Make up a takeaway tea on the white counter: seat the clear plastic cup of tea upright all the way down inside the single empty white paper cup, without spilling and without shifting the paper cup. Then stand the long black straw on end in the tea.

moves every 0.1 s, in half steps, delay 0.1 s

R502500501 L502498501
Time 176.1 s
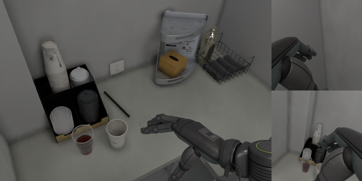C546 R519636326445583504457467584114t518487647i525624648m505625649r485625645l467623622e623635350 L406638162452579539587536534114t518513647i525376648m505376649r485375645l467377622e501618078

R502496501 L502496501
R502488501e500490500 L502488501e500490500
R502476501e501476498 L502476501e498480499
R500464500e500462500 L500464500e497466497
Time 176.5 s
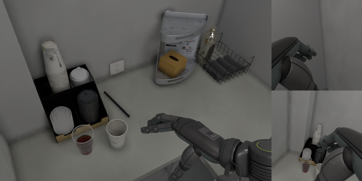C546 R519635327445583504457467584114t518487647i525624648m505625649r485625645l467623622e623635350 L406637162452579539587536534114t518513647i525376648m505376649r485375645l467377622e502618079

R501452498e501454498 L500452500e500452500
R502442501e502446494 L500440500e507440505
R502436501e505444491 L502436501e510436508
R502438501e503444491 L504436501e511438506
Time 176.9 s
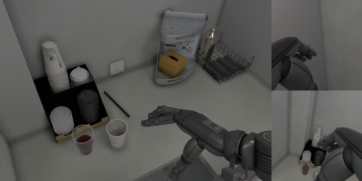C546 R519627326445583504457467584114t518487647i525624648m505625649r485625645l467623622e623627350 L405629162452579539587536534114t518513647i525376648m505376649r485375645l467377622e502610079

R502446501e501446498 L502444501e502446501
R502446501e501446498 L502444501e502446501
R500448500e499448502 L500448500e498450499
R500446500e501448498 L500446500e502448501
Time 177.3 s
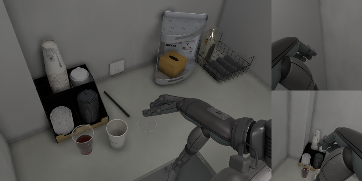C546 R519617326445583504457467584114t518487647i525624648m505625649r485625645l467623622e624618349 L406619162452579539587536533114t518513647i525376648m505376649r485375645l467377622e503600080

R502448501e500450500 L502448501e500450500
R502450501e499450502 L502448501e498452499
R502450501e499450502 L502448501e498450499
R502450501e499450502 L502450501e497452497
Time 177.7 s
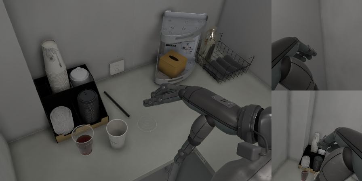C546 R519608326445583504457467584114t518487647i525624648m505625649r485625645l467623622e624609349 L406610162452579539587536533114t518513647i525376648m505376649r485375645l467377622e503591080

R500448500e500448500 L500448500e498450499
R500448500e500448500 L502448501e498448499
R502448501e500448500 L502446501e498448499
R503448499e500448500 L502446501e500448500
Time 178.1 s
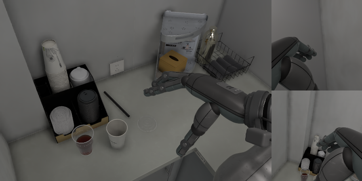C546 R519599326445583504457467584114t518487647i525624648m505625649r485625645l467623622e624600349 L406601162452579539587536534114t518513647i525376648m505376649r485375645l467377622e503582080

R503448499e500448500 L502446501e498448499
R502446501e500446500 L502444501e500446500
R502446501e499446502 L500446500e498448499
R502448501e499448504 L500450500e495452496
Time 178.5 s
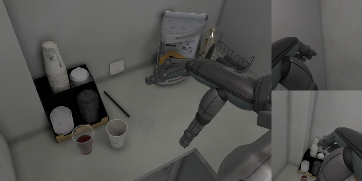C546 R519590326445583504457467584114t518487647i525624648m505625649r485625645l467623622e624591349 L406592162452579539587536534114t518513647i525376648m505376649r485375645l467377622e503573079

R500458500e495452509 L500458500e488460492
R500470500e494462511 L502468501e488472492
R500482500e497478508 Le491484495
hold
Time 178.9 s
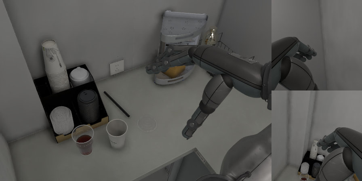C546 R519584326445583504456467584114t518487647i525624648m505625649r485625645l467623622e623583350 L406586162452579539587536534114t518513647i525376648m505376649r485375645l467377622e502566079

hold
hold
L503496499
hold
hold
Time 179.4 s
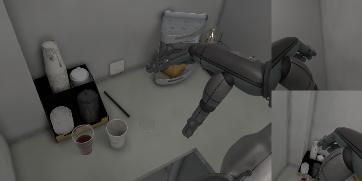C546 R519583326445583504456467584114t518487647i525624648m505625649r485625645l467623622e623582350 L406585162452579539587536534114t518513647i525376648m505376649r485375645l467377622e501565078

hold
Ri498500500m500485499r500494501
Ri496500500m500453488r500468498l502482507
Ri494500500m502434460r502430472l506446502
Ri495500499m503447443r503432442l508426473
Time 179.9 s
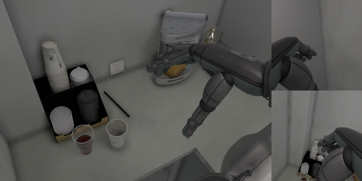C546 R519583326445583504456467584109t518487647i523624648m505605647r485615646l467619624e623582350 L406585162452579539587536534114t518513647i525376648m505376649r485375645l467377622e501565078

Rm503475454r499460440l505445445
Rl501479451
Rm500499494r501500488l501499473
Rr501501496
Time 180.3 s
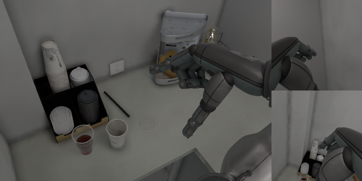C546 R519583326445583504457467584081t518487647i518619649m508552590r487548583l474545580e623582350 L406585161452579539587536534114t518513647i525376648m505376649r485375645l467377622e501565078

R501500503498502499500t500502501i500499500r501500498l501500496
R497500508494506498500t500506501
R491502514486512497500t500503501i500499500r500500499
R481506523476520496500t500514503i500490501m500500497r500500497l501501498
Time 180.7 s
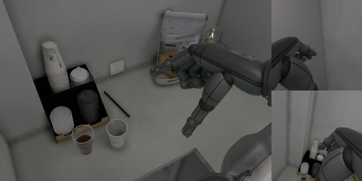C546 R519583327445583504457468585076t518489647i518614651m507552589r488548579l474546571e623581350 L406585162452579539587536534114t518513647i525376648m505376649r485375645l467377622e501565078

R474508533468528493500t500500501i499505498m500500499r500500499l501500500
R467512541463534491500t500500499i500507498m500500501
R462512544460538493500t500508502i500498500m500500499r500500499l500500499
R457514544458538494500t500498499i500510497m500500501r500500501l500500501
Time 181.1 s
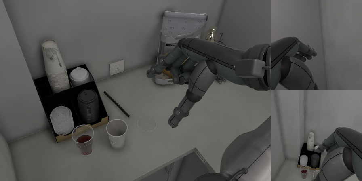C546 R516584330447585498467482593066t518496649i518607652m507552587r488548577l475547570e617575353 L406585161452579539587536534114t518513647i525376648m505376649r485375645l467377622e501565078

R455516546459540496500t500499500i500509498
R452520547459540496500t500508501i500501500m500500499r500500499l500500499
R449522548461540497500t500523502i500483502m500500496r500500496l501500497
R449526550460540499500t501527502i501477502
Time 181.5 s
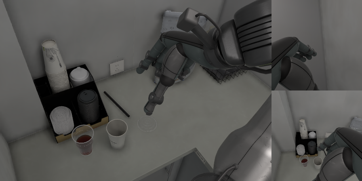C546 R507587339449585487492510599067t518497649i518612651m507552588r488548578l475546571e606569360 L405585162452579539587536534114t518513647i525376648m505376649r485375645l467377622e501565078

R447530549460540499500m500500496r500500496l501501497
R447534549460540499500t499478497i499524496m500500503r500500502l500500502
R447538549460542499500t499474497i499527496m500500505r500500504l500500504
R448540547462542500500t499487498i499513498m500500503r500501502l500500502
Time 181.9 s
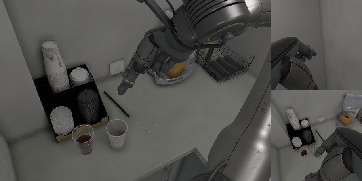C546 R497592347446581478515534593038t519518651i519596653m507552584r488548574l475547567e593569370 L405585162452579539587536534114t518513647i525376648m505376649r485375645l467377622e501565078

R448544547462542500500t500510500i500488501m500500496r500501497l500501497
R449546548462542500500t500518501i500486501m500500496r500500496l501500497
R450550546464544500500t500490499i499514497m500500502r500500503l500499502
R452554547464544500500i499520496m500500503r500500502l500499503e430566560
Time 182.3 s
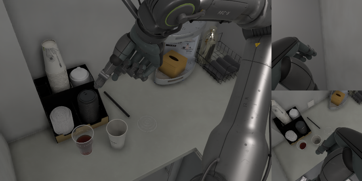C546 R488599355440576474536555576046t518510650i518597653m507552584r489548574l475547567e581575380 L405585162452579539587536534114t518513647i525376648m505376649r485375645l467377622e501565078

R453558545465544498500t500483498m500500503r500500503e446556545
R456558542465542496500m500500502r500500501l500500501e466540526
R460560541467542497500i500506498e474532521 L503498499
R463562538467542497500e467548529
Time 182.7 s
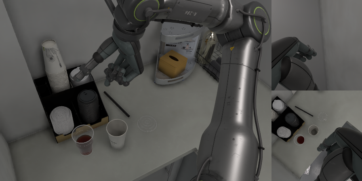C546 R478609363434570474553568551069t518494648i518612651m507552588r489548578l475546570e571585388 L405585162452579539587536534114t518513647i525376648m505376649r485375645l467377622e501566078

R463566538468544495500e453580537
R463572538466546495500
R463574538467546493500
R466576537467546491500
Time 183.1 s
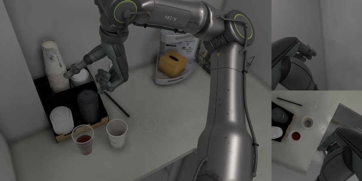C546 R471620370429567477564574521070t518494648i518612651m507552589r489548578l474546571e565595393 L406585162452579539587536534114t518513647i525376648m505376649r485375645l467377622e501565078

R467576533467546491500
R471578530468546489500
R471580528468546489500
R474582525469546487500
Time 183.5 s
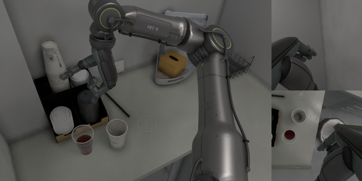C546 R465632376428567483569572492070t518494648i518612651m507552589r489548578l474546571e558610398 L405585162452579539587536534114t518513647i525376648m505376649r485375645l467377622e501565078

R474582525469546487500
R475582523471546486500
R478584522471546486500
R481584519472546484500
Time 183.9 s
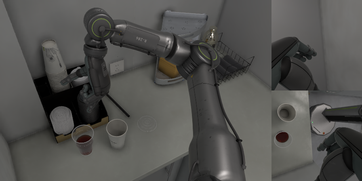C546 R460646381429570489567562460070t518494648i518612651m507552589r489548578l474546571e553625400 L405585162452579539587536534114t518513647i525376648m505376649r485375645l467377622e501565078

R483584518472546482500
R484584516472546482500
R485584514472546482500
R485584514473546480500
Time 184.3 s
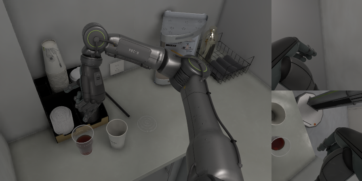C546 R456663385435576496556544430070t518494648i518612651m507552589r489548578l474546571e549639399 L405585162452579539587536534114t518513647i525376648m505376649r485375645l467377622e501565078

R487582512474546478500
R490582511474546478500
R492582512476546477500
R494580513476546477500
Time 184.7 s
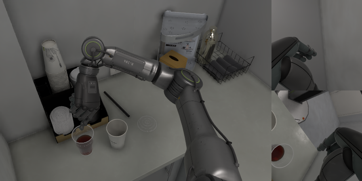C546 R454678388445583499538525411070t518494648i518612651m507552589r489548578l474546571e546652397 L405585162452579539587536534114t518513647i525376648m505376649r485375645l467377622e501565078

R494578513479546476500
R495574513479546476500
R496566511482542479500
R499552510487532483500
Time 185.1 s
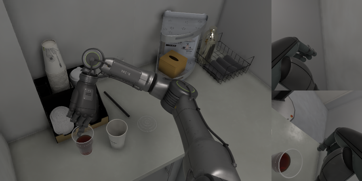C546 R453692391457590501515508401070t518494648i518612651m507552589r489548578l474546571e544662394 L405585162452579539587536534114t518513647i525376648m505376649r485375645l467377622e501565078

R500534506491522489500
R501518503496512494500
R502506501499506497500
hold
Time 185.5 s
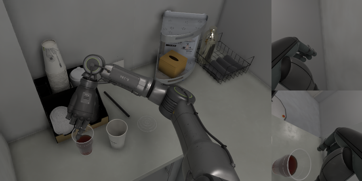C546 R453700393465594500500500400070t518494648i518612651m507552589r489548578l474546571e543666392 L405585162452579539587536534114t518513647i525376648m505376649r485375645l467377622e501565078

hold
R503496499500500500500
hold
R503500497t500501500i500506498
R504510495t500503500i500503498
R507522492i500503498
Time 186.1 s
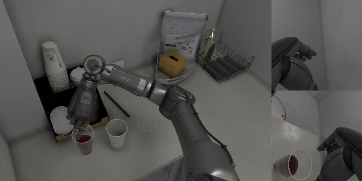C546 R453701393466594500499500400070t518494648i518612651m507552589r489548578l474546571e543667392 L405585162452579539587536534114t518513647i525376648m505376649r485375645l467377622e501565078

R508538490i500503498
R508550488i500505498
R508554490i500505498
R504548495i500508498
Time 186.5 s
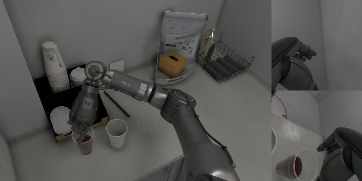C546 R454708391466594500499500400066t518497648i518610651m507552589r489548578l474546571e544670391 L405585162452579539587536534114t518513647i525376648m505376649r485375645l467377622e501565078

R503534497t500505501i500504499m500500498r500500499l500500499
R503522499t500499500i500508498m500500499r500500501l501500500
Ri500503498
Rt500497499i500503498m500500501
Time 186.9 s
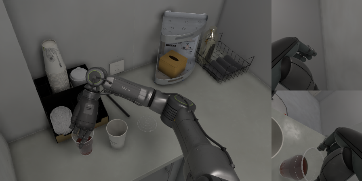C546 R454714391466594500499500400067t518498649i518614651m507552587r489548578l475546571e545674389 L405585162452579539587536534114t518513647i525376648m505376649r485375645l467377622e501565078

Ri500501499
Rt500502500i500503498
Rt500505500i500509498
Rt500505500
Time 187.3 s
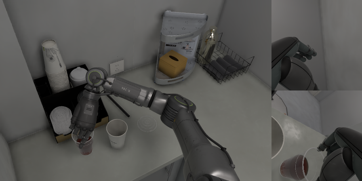C546 R454714391466594500499500400066t518497648i518611651m507552588r489548579l475546571e545674389 L405585162452579539587536534114t518513647i525376648m505376649r485375645l467377622e501565078

Rt500504500
Rt500504500
Rt500505500
hold
Rt500504500
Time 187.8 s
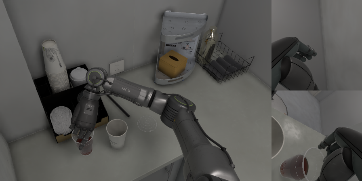C546 R454714391466594500499500400065t518503648i518619649m507552588r489548579l475546571e545674389 L405585162452579539587536534114t518513647i525376648m505376649r485375645l467377622e501565078

Rt500501500i500499500r499500500
Rt500505500i500494501m500500498r499500498l500500499
Rt500510500i500490502m500500496r500500496l500500497
Rt500513500i500491502l501500497
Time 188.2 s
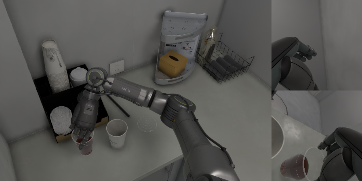C546 R454714391466594500499500400059t518506648i518614651m507552588r488548579l475546571e545674389 L405585162452579539587536534114t518513647i525376648m505376649r485375645l467377622e501565078

Rm500500496r500500496l501501497
Rt500513500i500494501m500500496r500500497l501501497
Ri500493501m500500496r500500497
Ri500491501m500500496r500500497l500500497
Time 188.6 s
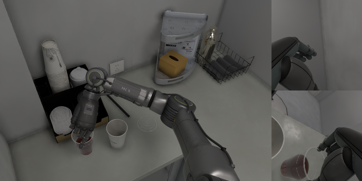C546 R454714391466594500499500400053t518510648i518611651m507552583r488548574l475547567e545674389 L405585162452579539587536534114t518513647i525376648m505376649r485375645l467377622e501565078

Rm500500496r500501497l500500497
hold
Rt501511499i500491500m500501497r500501497l500501497
hold
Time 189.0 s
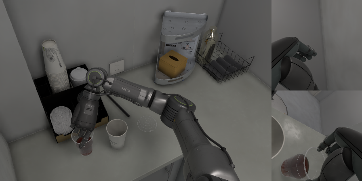C546 R454714391466594500499500400052t518511648i518610651m507552578r489548570l475547563e545675389 L405585162452579539587536534114t518513647i525376648m505376649r485375645l467377622e501565078

Ri500491500m500501498r499501498
R504494495t500511499i500489500m500501498r499501498l500501499
hold
Rt499512500i500489501r500502499l500501499
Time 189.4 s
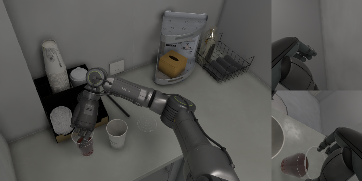C546 R454714391466594500499500400051t519513648i518610650m507553575r488549568l474548561e545675389 L405585162452579539587536534114t518513647i525376648m505376649r485375645l467377622e501565078

hold
hold
hold
R503490499
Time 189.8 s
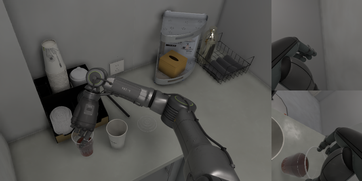C546 R454714391466594500499500400051t518513648i518610650m507554574r488551567l474549560e545674389 L405585162452579539587536534114t518513647i525376648m505376649r485375645l467377622e501565078

R503484499
R503470499
R505458498
R509440499
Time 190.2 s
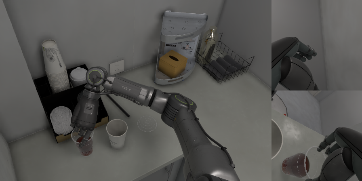C546 R454712391466594500499500400051t518513648i518610650m507554574r488551567l474549560e545673390 L405585162452579539587536534114t518513647i525376648m505376649r485375645l467377622e501565078

R513424500500498500500
R516410501500496500500
R518400502
R524394504500494500500
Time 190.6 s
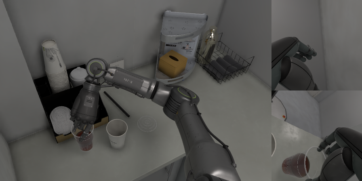C546 R456701391466594500499500400051t518513648i518610650m507554574r488551567l474549560e547666393 L405585162452579539587536534114t518513647i525376648m505376649r485375645l467377622e501565078

R530394506500494500500
R544404509500490500500
R556420511498488499500
R571438514498486499500
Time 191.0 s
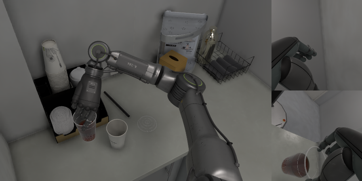C546 R461684392466594499503500400051t518513648i518610650m507554574r488551567l474549560e550652397 L405585162452579539587536534114t518513647i525376648m505376649r485375645l467377622e501565078

R583454518498484499500
R592472521500480500500t501511499i500488501
R594484522500480500500
R586492519500480500500
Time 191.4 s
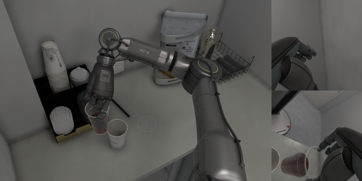C546 R474675396466594496513500401051t518513648i518610650m507554574r488551567l474549560e561637398 L405585162452579539587536533114t518513647i525376648m505376649r485375645l467377622e501566078

R573496515501484498500
R554496510501488498500
R538496507501492498500
R523496502
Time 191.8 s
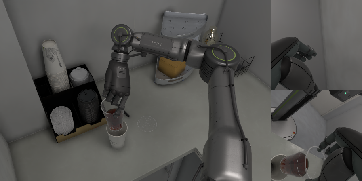C546 R486675399466594492522500403051t518513648i518609650m507554574r488551567l474549560e570623397 L406585162452579539587536533114t518513647i525376648m505376649r485375645l467377622e501565078

hold
hold
R503496497
hold
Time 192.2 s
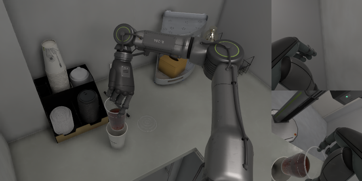C546 R489675399467594492524500403051t518513648i518609650m507554574r488551567l474549560e571620397 L405585162452579539587536534114t518513647i525376648m505376649r485375645l467377622e501565078

hold
R503502499
R503510499
R502524501501500503500
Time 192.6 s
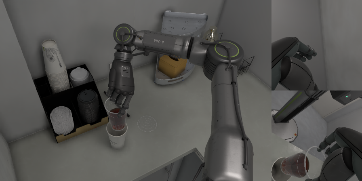C546 R489675399467594492524500403051t518513648i518609650m507554574r488551567l474549560e571620397 L405585162452579539587536534114t518513647i525376648m505376649r485375645l467377622e501565078

R502538501
R502552501502500505500
R502562501
R503570499
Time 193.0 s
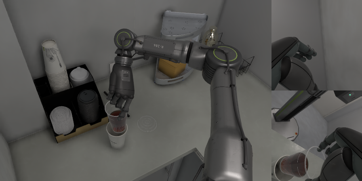C546 R489681400466594492524501403051t518513648i518609650m507554574r488551567l474549560e572626397 L405585162452579539587536534114t518513647i525376648m505376649r485375645l467377622e501565078

R501572498
R501574498502500501500
R501574496
R503570497
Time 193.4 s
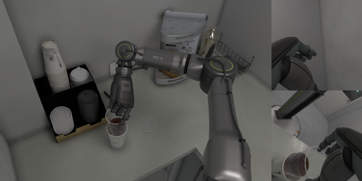C546 R489694400464593493524502403051t518513648i518609650m507554574r488551567l474549560e572637396 L405585162452579539587536533114t518513647i525376648m505376649r485375645l467377622e501565078

R503562497
R503550497
R501542496
R501530496t499512499i501488501
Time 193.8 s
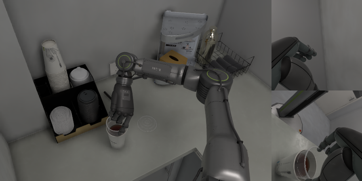C546 R489706400464593493524502403051t518513648i518609650m507554574r488551567l474549560e571648395 L405585162452579539587536534114t518513647i525376648m505376649r485375645l467377622e501565078

R501522496
R503514497
R503508497
R503504499
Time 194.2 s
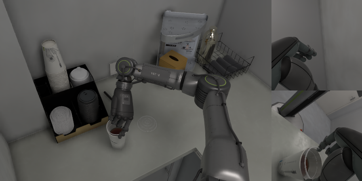C546 R489711400464593493524502403051t518513648i519609650m507554574r488551567l474549560e571653394 L405585162452579539587536534114t518513647i525376648m505376649r485375645l467377622e501565078

hold
hold
hold
Rt501506500i500494501
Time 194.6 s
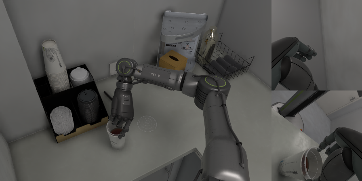C546 R489711400464593493524502403051t517513648i518609650m507554574r488551567l474549560e571653394 L405585162452579539587536534114t518513647i525376648m505376649r485375645l467377622e501565078

Rt501500500i500499500
Rt500499500i500501500
hold
Rt499500500i500500501
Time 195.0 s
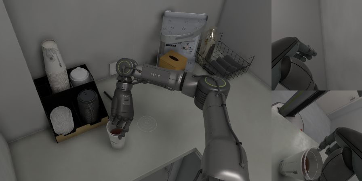C546 R489712400465593493524502403054t517510648i518611650m507554574r488551567l474549560e571654394 L405585162452579539587536534114t518513647i525376648m505376649r485375645l467377622e501565078

Ri500500501
Rt499496500i500503500m500500501r500500501l500500501
Rt500491500i500505499m500499506r500498505l500499502
Rt501486500i500506499m500499507r500499504l501498506
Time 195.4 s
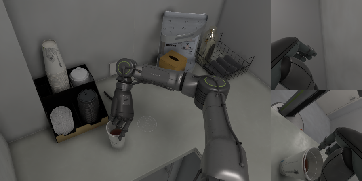C546 R489712400465593493524502403057t517509648i518614650m507554574r488551567l474549560e571654394 L405585162452579539587536534114t518513647i525376648m505376649r485375645l467377622e501565078

Ri500503499m500500507r500498508l501499504
Rt501496500m500500507l501498506
Rt501501500i500498500m500499506r500499505l501499505
Ri500498500m500499505l500499505
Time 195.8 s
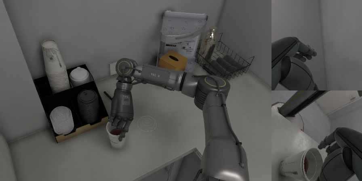C546 R489712400464593493524502403072t517496648i518618649m507553583r488548575l474547566e571654394 L405585162452579539587536534114t518513647i525376648m505376649r485375645l467377622e501565078

Rt500501500i500498500r500500502l500500502
Ri500498500l500500501
Ri500498500
Rt500499500
R501490496
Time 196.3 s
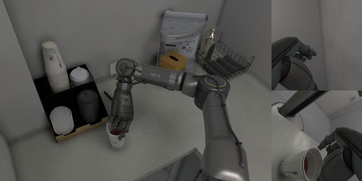C546 R489712400464593493524502403068t518498648i518614649m507552588r488548578l474546571e571654394 L405585162452579539587536534114t518513647i525376648m505376649r485375645l467377622e501565078

R501480498t500501500i500499500
R502464501t500505500i500496500
R502450505500504500500t500509500i500492500
R504440518500510500500t500510500i500490500
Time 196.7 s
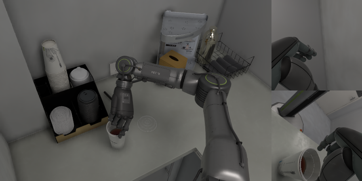C546 R489708401464593493524502403063t518500648i518611649m507552588r488548578l474546571e571651394 L405585162452579539587536534114t518513647i525376648m505376649r485375645l467377622e501565078

R505436534498518499500t500510499i499489498
R505442553497526497500t500510494i500489492
R507454566497534497500t500510487i500490486
R507472572496540499500t501510483i502491483
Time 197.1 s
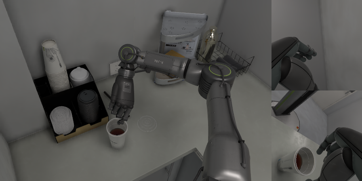C546 R489698407465594496513501401042t518514645i518596644m507552588r488548578l474546571e572642396 L405585162452579539587536534114t518513647i525376648m505376649r485375645l467377622e501565078

R511488572498542499500i502491488
R512504568498544499500t501506492i501491494
R514518564500544500500t501507497i501490499
R513534560500544500500t501510498i500495500
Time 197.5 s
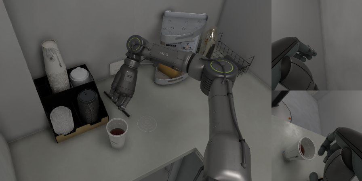C546 R491697420466594503488499401026t519524629i520584630m507552588r488548578l474546571e573638396 L405585162452579539587536533114t518513647i525376648m505376649r485375645l467377622e501565078

R514548556500544500500t501508499i501495500
R514560551501544498500t501506500
R515570548501544498500t500501500
R516578546501544498500t500501500
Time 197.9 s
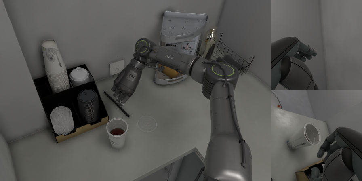C546 R493706430469594511463498407014t521533628i521578630m507552588r488548578l474546571e575641395 L405585162452579539587536533114t518513647i525376648m505376649r485375645l467377622e501565078

R513584543503544499500t500497500i500499500
R509586541504544499500t500501499i500497499m500500499r500500499l501500499
R504588537504544499500t500501500i499500500m500500501r500500501l501500500
R499584534504540501500t500502499i500499499m500500501
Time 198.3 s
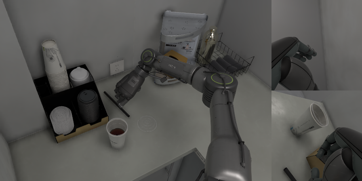C546 R495718438473595517443498418014t520532628i521577629m507552588r488548578l475546570e576650394 L405585162452579539587536533114t518513647i525376648m505376649r485375645l467377622e501565078

R496574528504536501500t500501500i500501500m500500501l500500501
R493554521504528501500i500501500
R494536513504520501500
R496518505
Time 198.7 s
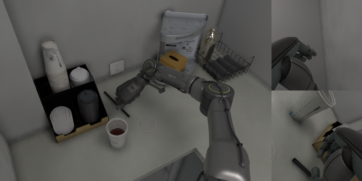C546 R494733444478594524425499434012t520534628i521577629m508552589r488548579l475546571e576659391 L405585162452579539587536533114t518513647i525376648m505376649r485375645l467377622e501565078

hold
R501500498
hold
hold
hold
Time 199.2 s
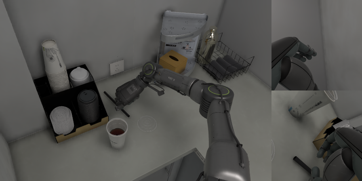C546 R494735445478594526423500436013t520534628i521578629m508552589r488548579l475546571e576661390 L405585162452579539587536534114t518513647i525376648m505376649r485375645l467377622e501565078

R501510498
R500524500
R500542500
R500554500
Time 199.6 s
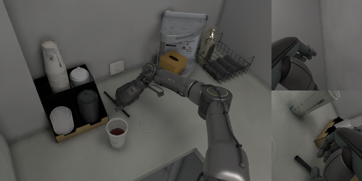C546 R494737445478594526423500436013t520534628i521578629m508552589r488548579l475546571e575663390 L405585162452579539587536534114t518513647i525376648m505376649r485375645l467377622e501565078

R501554498
R501546498
R501530498
R501516498
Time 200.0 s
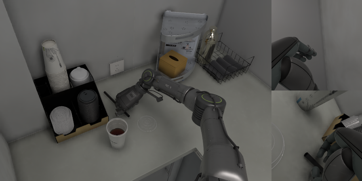C546 R494746445478594526423499436013t520534628i521578629m508552589r488548579l475546571e571670388 L405585162452579539587536534114t518513647i525376648m505376649r485375645l467377622e501565078

R503508497
R503502497
hold
Rt500503500i500497500
Rt500505500i500496500
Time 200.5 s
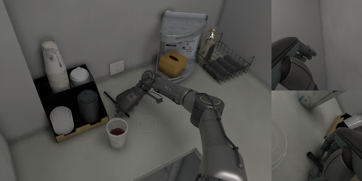C546 R494748445478594526423500436013t520534628i521578629m508552589r488548579l475546571e570672388 L405585162452579539587536534114t518513647i525376648m505376649r485375645l467377622e501565078

hold
Ri500496501
Ri500496501
Rt500501500i500496501
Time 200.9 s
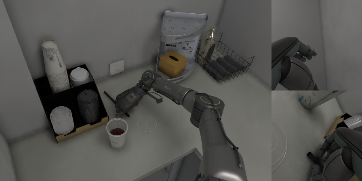C546 R494748445478594526423500436006t520539628i521574629m508552588r488548579l475546571e570672388 L405585162452579539587536534114t518513647i525376648m505376649r485375645l467377622e501565078

Rt500502500i500495500
Rt500503500i500495500
Rt500503500i501495500
Rt500504500i500495500
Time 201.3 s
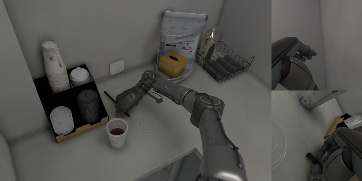C546 R494748445478594526423500436001t520541628i522569629m508552588r488548579l475546571e570672388 L405585162452579539587536534114t518513647i525376648m505376649r485375645l467377622e501565078

Rt500499500i500499500
R503498499t500501499i500498499m500500498r500500498l500500499
R502496501t501502498i501497498m500500496r500500496l501500497
R503490499t501505498
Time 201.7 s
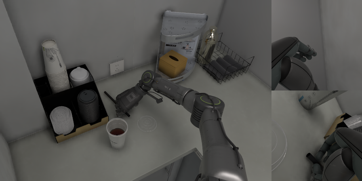C546 R494748445478594526423500436000t520541628i522568629m508552587r488548578l475546571e570672388 L405585162452579539587536534114t518513647i525376648m505376649r485375645l467377622e501565078

R501480498t500504499m500500496r500500496l501501497
R501468496t500502499i500498499m500500496r500500497l500500497
R503456497498502499500r500500497l500500497
R506442494494504500500m500501498r499501498l500501498
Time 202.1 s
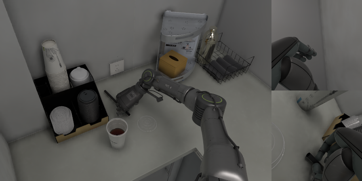C546 R494745445478594526423500436000t521542628i522567629m508552582r489548573l475547566e571670388 L405585162452579539587536534114t518513647i525376648m505376649r485375645l467377622e501565078

R511432491487508500500
R516428484477514498500
R519424481470518500500
R521422476464520500500
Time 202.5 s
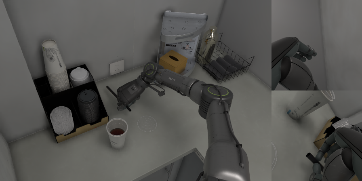C546 R496734444480596519419495441000t521542628i522567629m508553581r488549572l475548565e575662390 L405585162452579539587536534114t518513647i525376648m505376649r485375645l467377622e501565078

R520420473460522499500t500503499
R515420469458520500500i500497499m500500499r500501499l500500499
R511418468456520499500m500500498r500501498
R507416467455518501500t501504499i501496499m500500497l500501498
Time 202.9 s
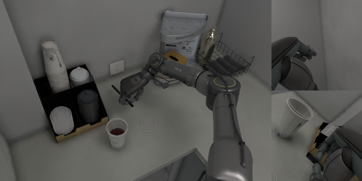C546 R499721438481598499413483454000t520542628i522567629m508553580r488549571l474548565e579652392 L405585162452579539587536534114t518513647i525376648m505376649r485375645l467377622e501565078

R505414466455518501500r500501498
R504414465455516501500m500500498r500501498
R502414465455514501500l501500499
R500414464454512503500
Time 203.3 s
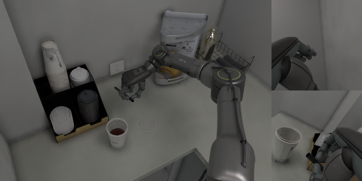C546 R499707432479595475409472469000t521542628i522567630m508553577r488550569l474549563e581644393 L405585162452579539587536534114t518513647i525376648m505376649r485375645l467377622e501565078

R497414465454512505500
R495414465454510505500
R495416466454510505500
R497418467452508504500
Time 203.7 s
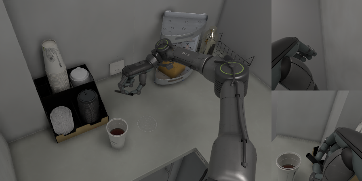C546 R498692425475585453408464484000t521542628i522567630m508553577r488550569l475549562e582637394 L405585162452579539587536534114t518513647i525376648m505376649r485375645l467377622e501565078

R499422468452506504500
R499428468453504503500
R499432468453504503500
R500440468451504500500
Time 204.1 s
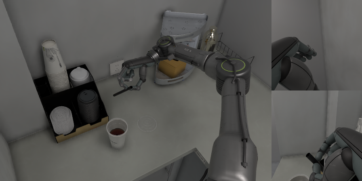C546 R497678419471568433408460499000t521542628i522567630m508553577r488550569l475549562e583634394 L405585162452579539587536534114t518513647i525376648m505376649r485375645l467377622e501565078

R503448467451502500500
R503458467452502498500
R504466465453500496500
R504474465454500492500t500503499i500497498
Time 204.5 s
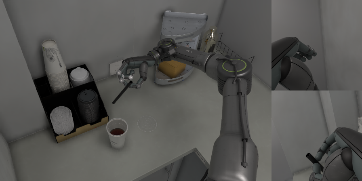C546 R497669413470547417408462511000t521542628i522567630m508553577r488550569l475549562e584634393 L405585162452579539587536534114t518513647i525376648m505376649r485375645l467377622e501565078

R506484464455500491500t500502499m500500502r500499501l500500501
R506492464457500489500m500500503r500499502l500499502
R505498466462498489500
R504500472470498490500m500500502r500500502l501499502
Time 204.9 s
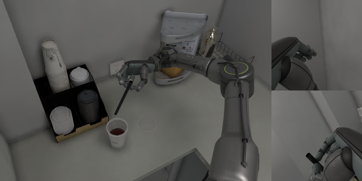C546 R498665407472525407406471520000t521542628i522567630m508552579r488549570l474548564e586636392 L405585162452579539587536534114t518513647i525376648m505376649r485375645l467377622e501565078

R503502480479498493500
R503502486489500496500
R503500492494500498500
hold
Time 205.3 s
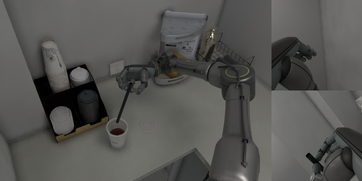C546 R498666404474515405405478523000t521542628i522567630m508552580r488549572l475548565e588639392 L405585162452579539587536534114t518513647i525376648m505376649r485375645l467377622e501565078

hold
hold
R501506496500502500500
R503516497500506500500
R503534497499512497500
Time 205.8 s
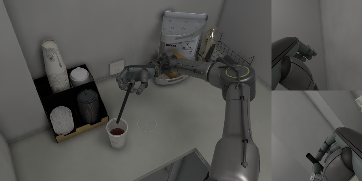C546 R498666404474514405405478523000t521542628i522567630m508552580r488549572l475548565e588639391 L405585162452579539587536534114t518513647i525376648m505376649r485375645l467377622e501565078

R503548497497516497500
R502564494495522496500
R500576494493526495500
R500580494493528495500
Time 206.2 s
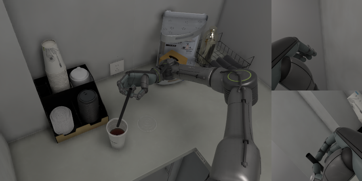C546 R498674404466513407407480531000t521542628i522567630m508552580r488549572l475548565e591643390 L405585162452579539587536534114t518513647i525376648m505376649r485375645l467377622e501565078

R498582493493528495500
R500582494495528496500t501503499
R501580492495526496500
R504574495495524496500t501504498m500500499r500500499l500501499
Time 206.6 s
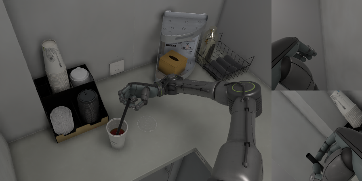C546 R497688404452509413413484547000t521542628i522567630m508552580r488549572l475548565e597653385 L405585162452579539587536533114t518513647i525376648m505376649r485375645l467377622e501565078

R505566498495522496500i501496498m500500498r500500498l500501498
R507550498497516497500m500500497r500501497
R507534498499512497500
R504520499t500503499i500498499m499500500r499500500
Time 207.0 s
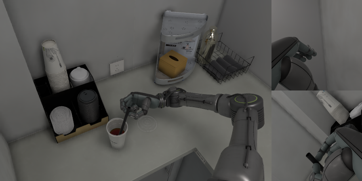C546 R497700404441507420419487558000t521542628i522567630m508552578r488550570l474549563e600662380 L405585162452579539587536533114t518513647i525376648m505376649r485375645l467377622e501565078

R503510499501504498500m500500502r500499501l500500501
Rm500500503r500499502
R503502497500502500500l501499502
hold
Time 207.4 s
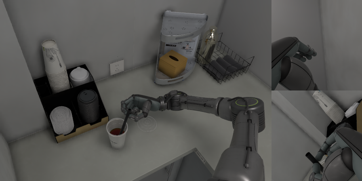C546 R497703404439508421421488560000t521542628i522567630m508552579r488549570l474549564e601664379 L405585162452579539587536534114t518513647i525376648m505376649r485375645l467377622e501565078

Ri501497499
hold
hold
Rt500501499i500499499
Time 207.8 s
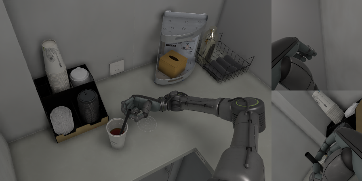C546 R497703404438508422422488561000t521542628i522567630m508552580r488549571l475548565e601664379 L405585162452579539587536534114t518513647i525376648m505376649r485375645l467377622e501565078

Rt500500499i499500500
Rt500499500i500501500
Ri500501500
R501496498t500498501i500502500
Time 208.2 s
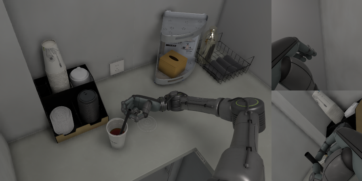C546 R497703404438508422422488561000t521542628i522568630m508552580r488549571l475548565e601664379 L405585162452579539587536534114t518513647i525376648m505376649r485375645l467377622e501565078

Rt500497500i499504500m500500502r500500501l500500501
Rt500494500i499507500m500499504r500500502l500500502
Rt500492501i499509500m500499506r500501504
Rt499495500l500500502
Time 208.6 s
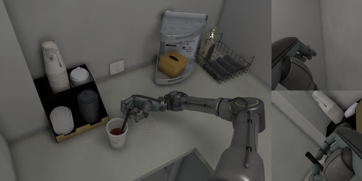C546 R497703404438508422422488561005t521539628i521572630m508552582r488549572l474548566e601664379 L405585162452579539587536534114t518513647i525376648m505376649r485375645l467377622e501565078

Rm500500504r500500502l500500502
Rr500500502l500500502
Rr500499502l500500502
R504498499t500497500i500503500
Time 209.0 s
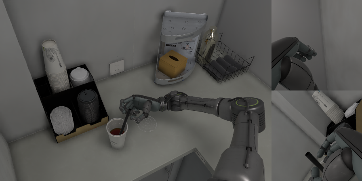C546 R497703404438508422422488561013t520534628i521578630m508551588r488550576l474547569e601664379 L405585162452579539587536534114t518513647i525376648m505376649r485375645l467377622e501565078

R507496505t499493501i499506499r500499501
R514492513t499490501i498509500r500499501l501499501
R522486522t497489505i498510505r500499501
R529478531t497491508i499507508
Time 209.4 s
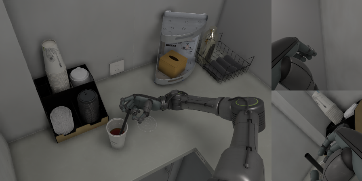C546 R498703405438508422422488561023t520527629i520584629m508551588r488549578l474547570e601663379 L405585162452579539587536534114t518513647i525376648m505376649r485375645l467377622e501565078

R536468542t497494507i499506508
R542456549i499504505
R546442556t499499502
R550434558t500499501
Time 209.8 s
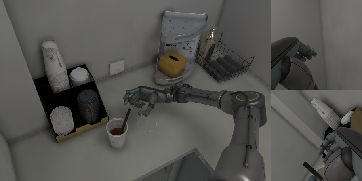C546 R504697413438508422422488561037t516518637i518594639m508551588r488548578l475547570e601659381 L405585162452579539587536534114t518513647i525376648m505376649r485375645l467377622e501565078

R550430558t502499501
R544438549
R533450539
R521468524
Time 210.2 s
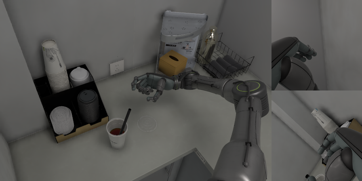C546 R512686423438508422422488561038t518517638i518595640m508551588r488548578l475547570e600649384 L405585162452579539587536534114t518513647i525376648m505376649r485375645l467377622e501565078

R511482510
hold
hold
hold
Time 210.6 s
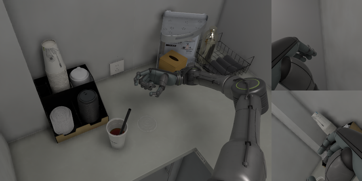C546 R514684426438508422422488561038t518517638i518595640m508551588r488548578l475547570e599647385 L405585162452579539587536533114t518513647i525376648m505376649r485375645l467377622e501565078

hold
hold
hold
R501498496
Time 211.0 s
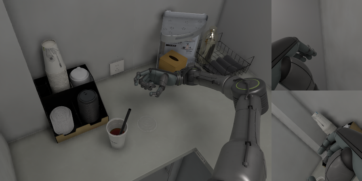C546 R514684426438508422422488561038t518517638i518595640m508551588r488548578l475547570e599648385 L405585162452579539587536534114t518513647i525376648m505376649r485375645l467377622e501565078

hold
hold
hold
hold
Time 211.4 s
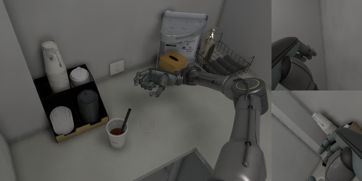C546 R514684426438508422422488561038t518517638i518595640m508551588r488548578l475547570e599648385 L405585162452579539587536534114t518513647i525376648m505376649r485375645l467377622e501565078

done
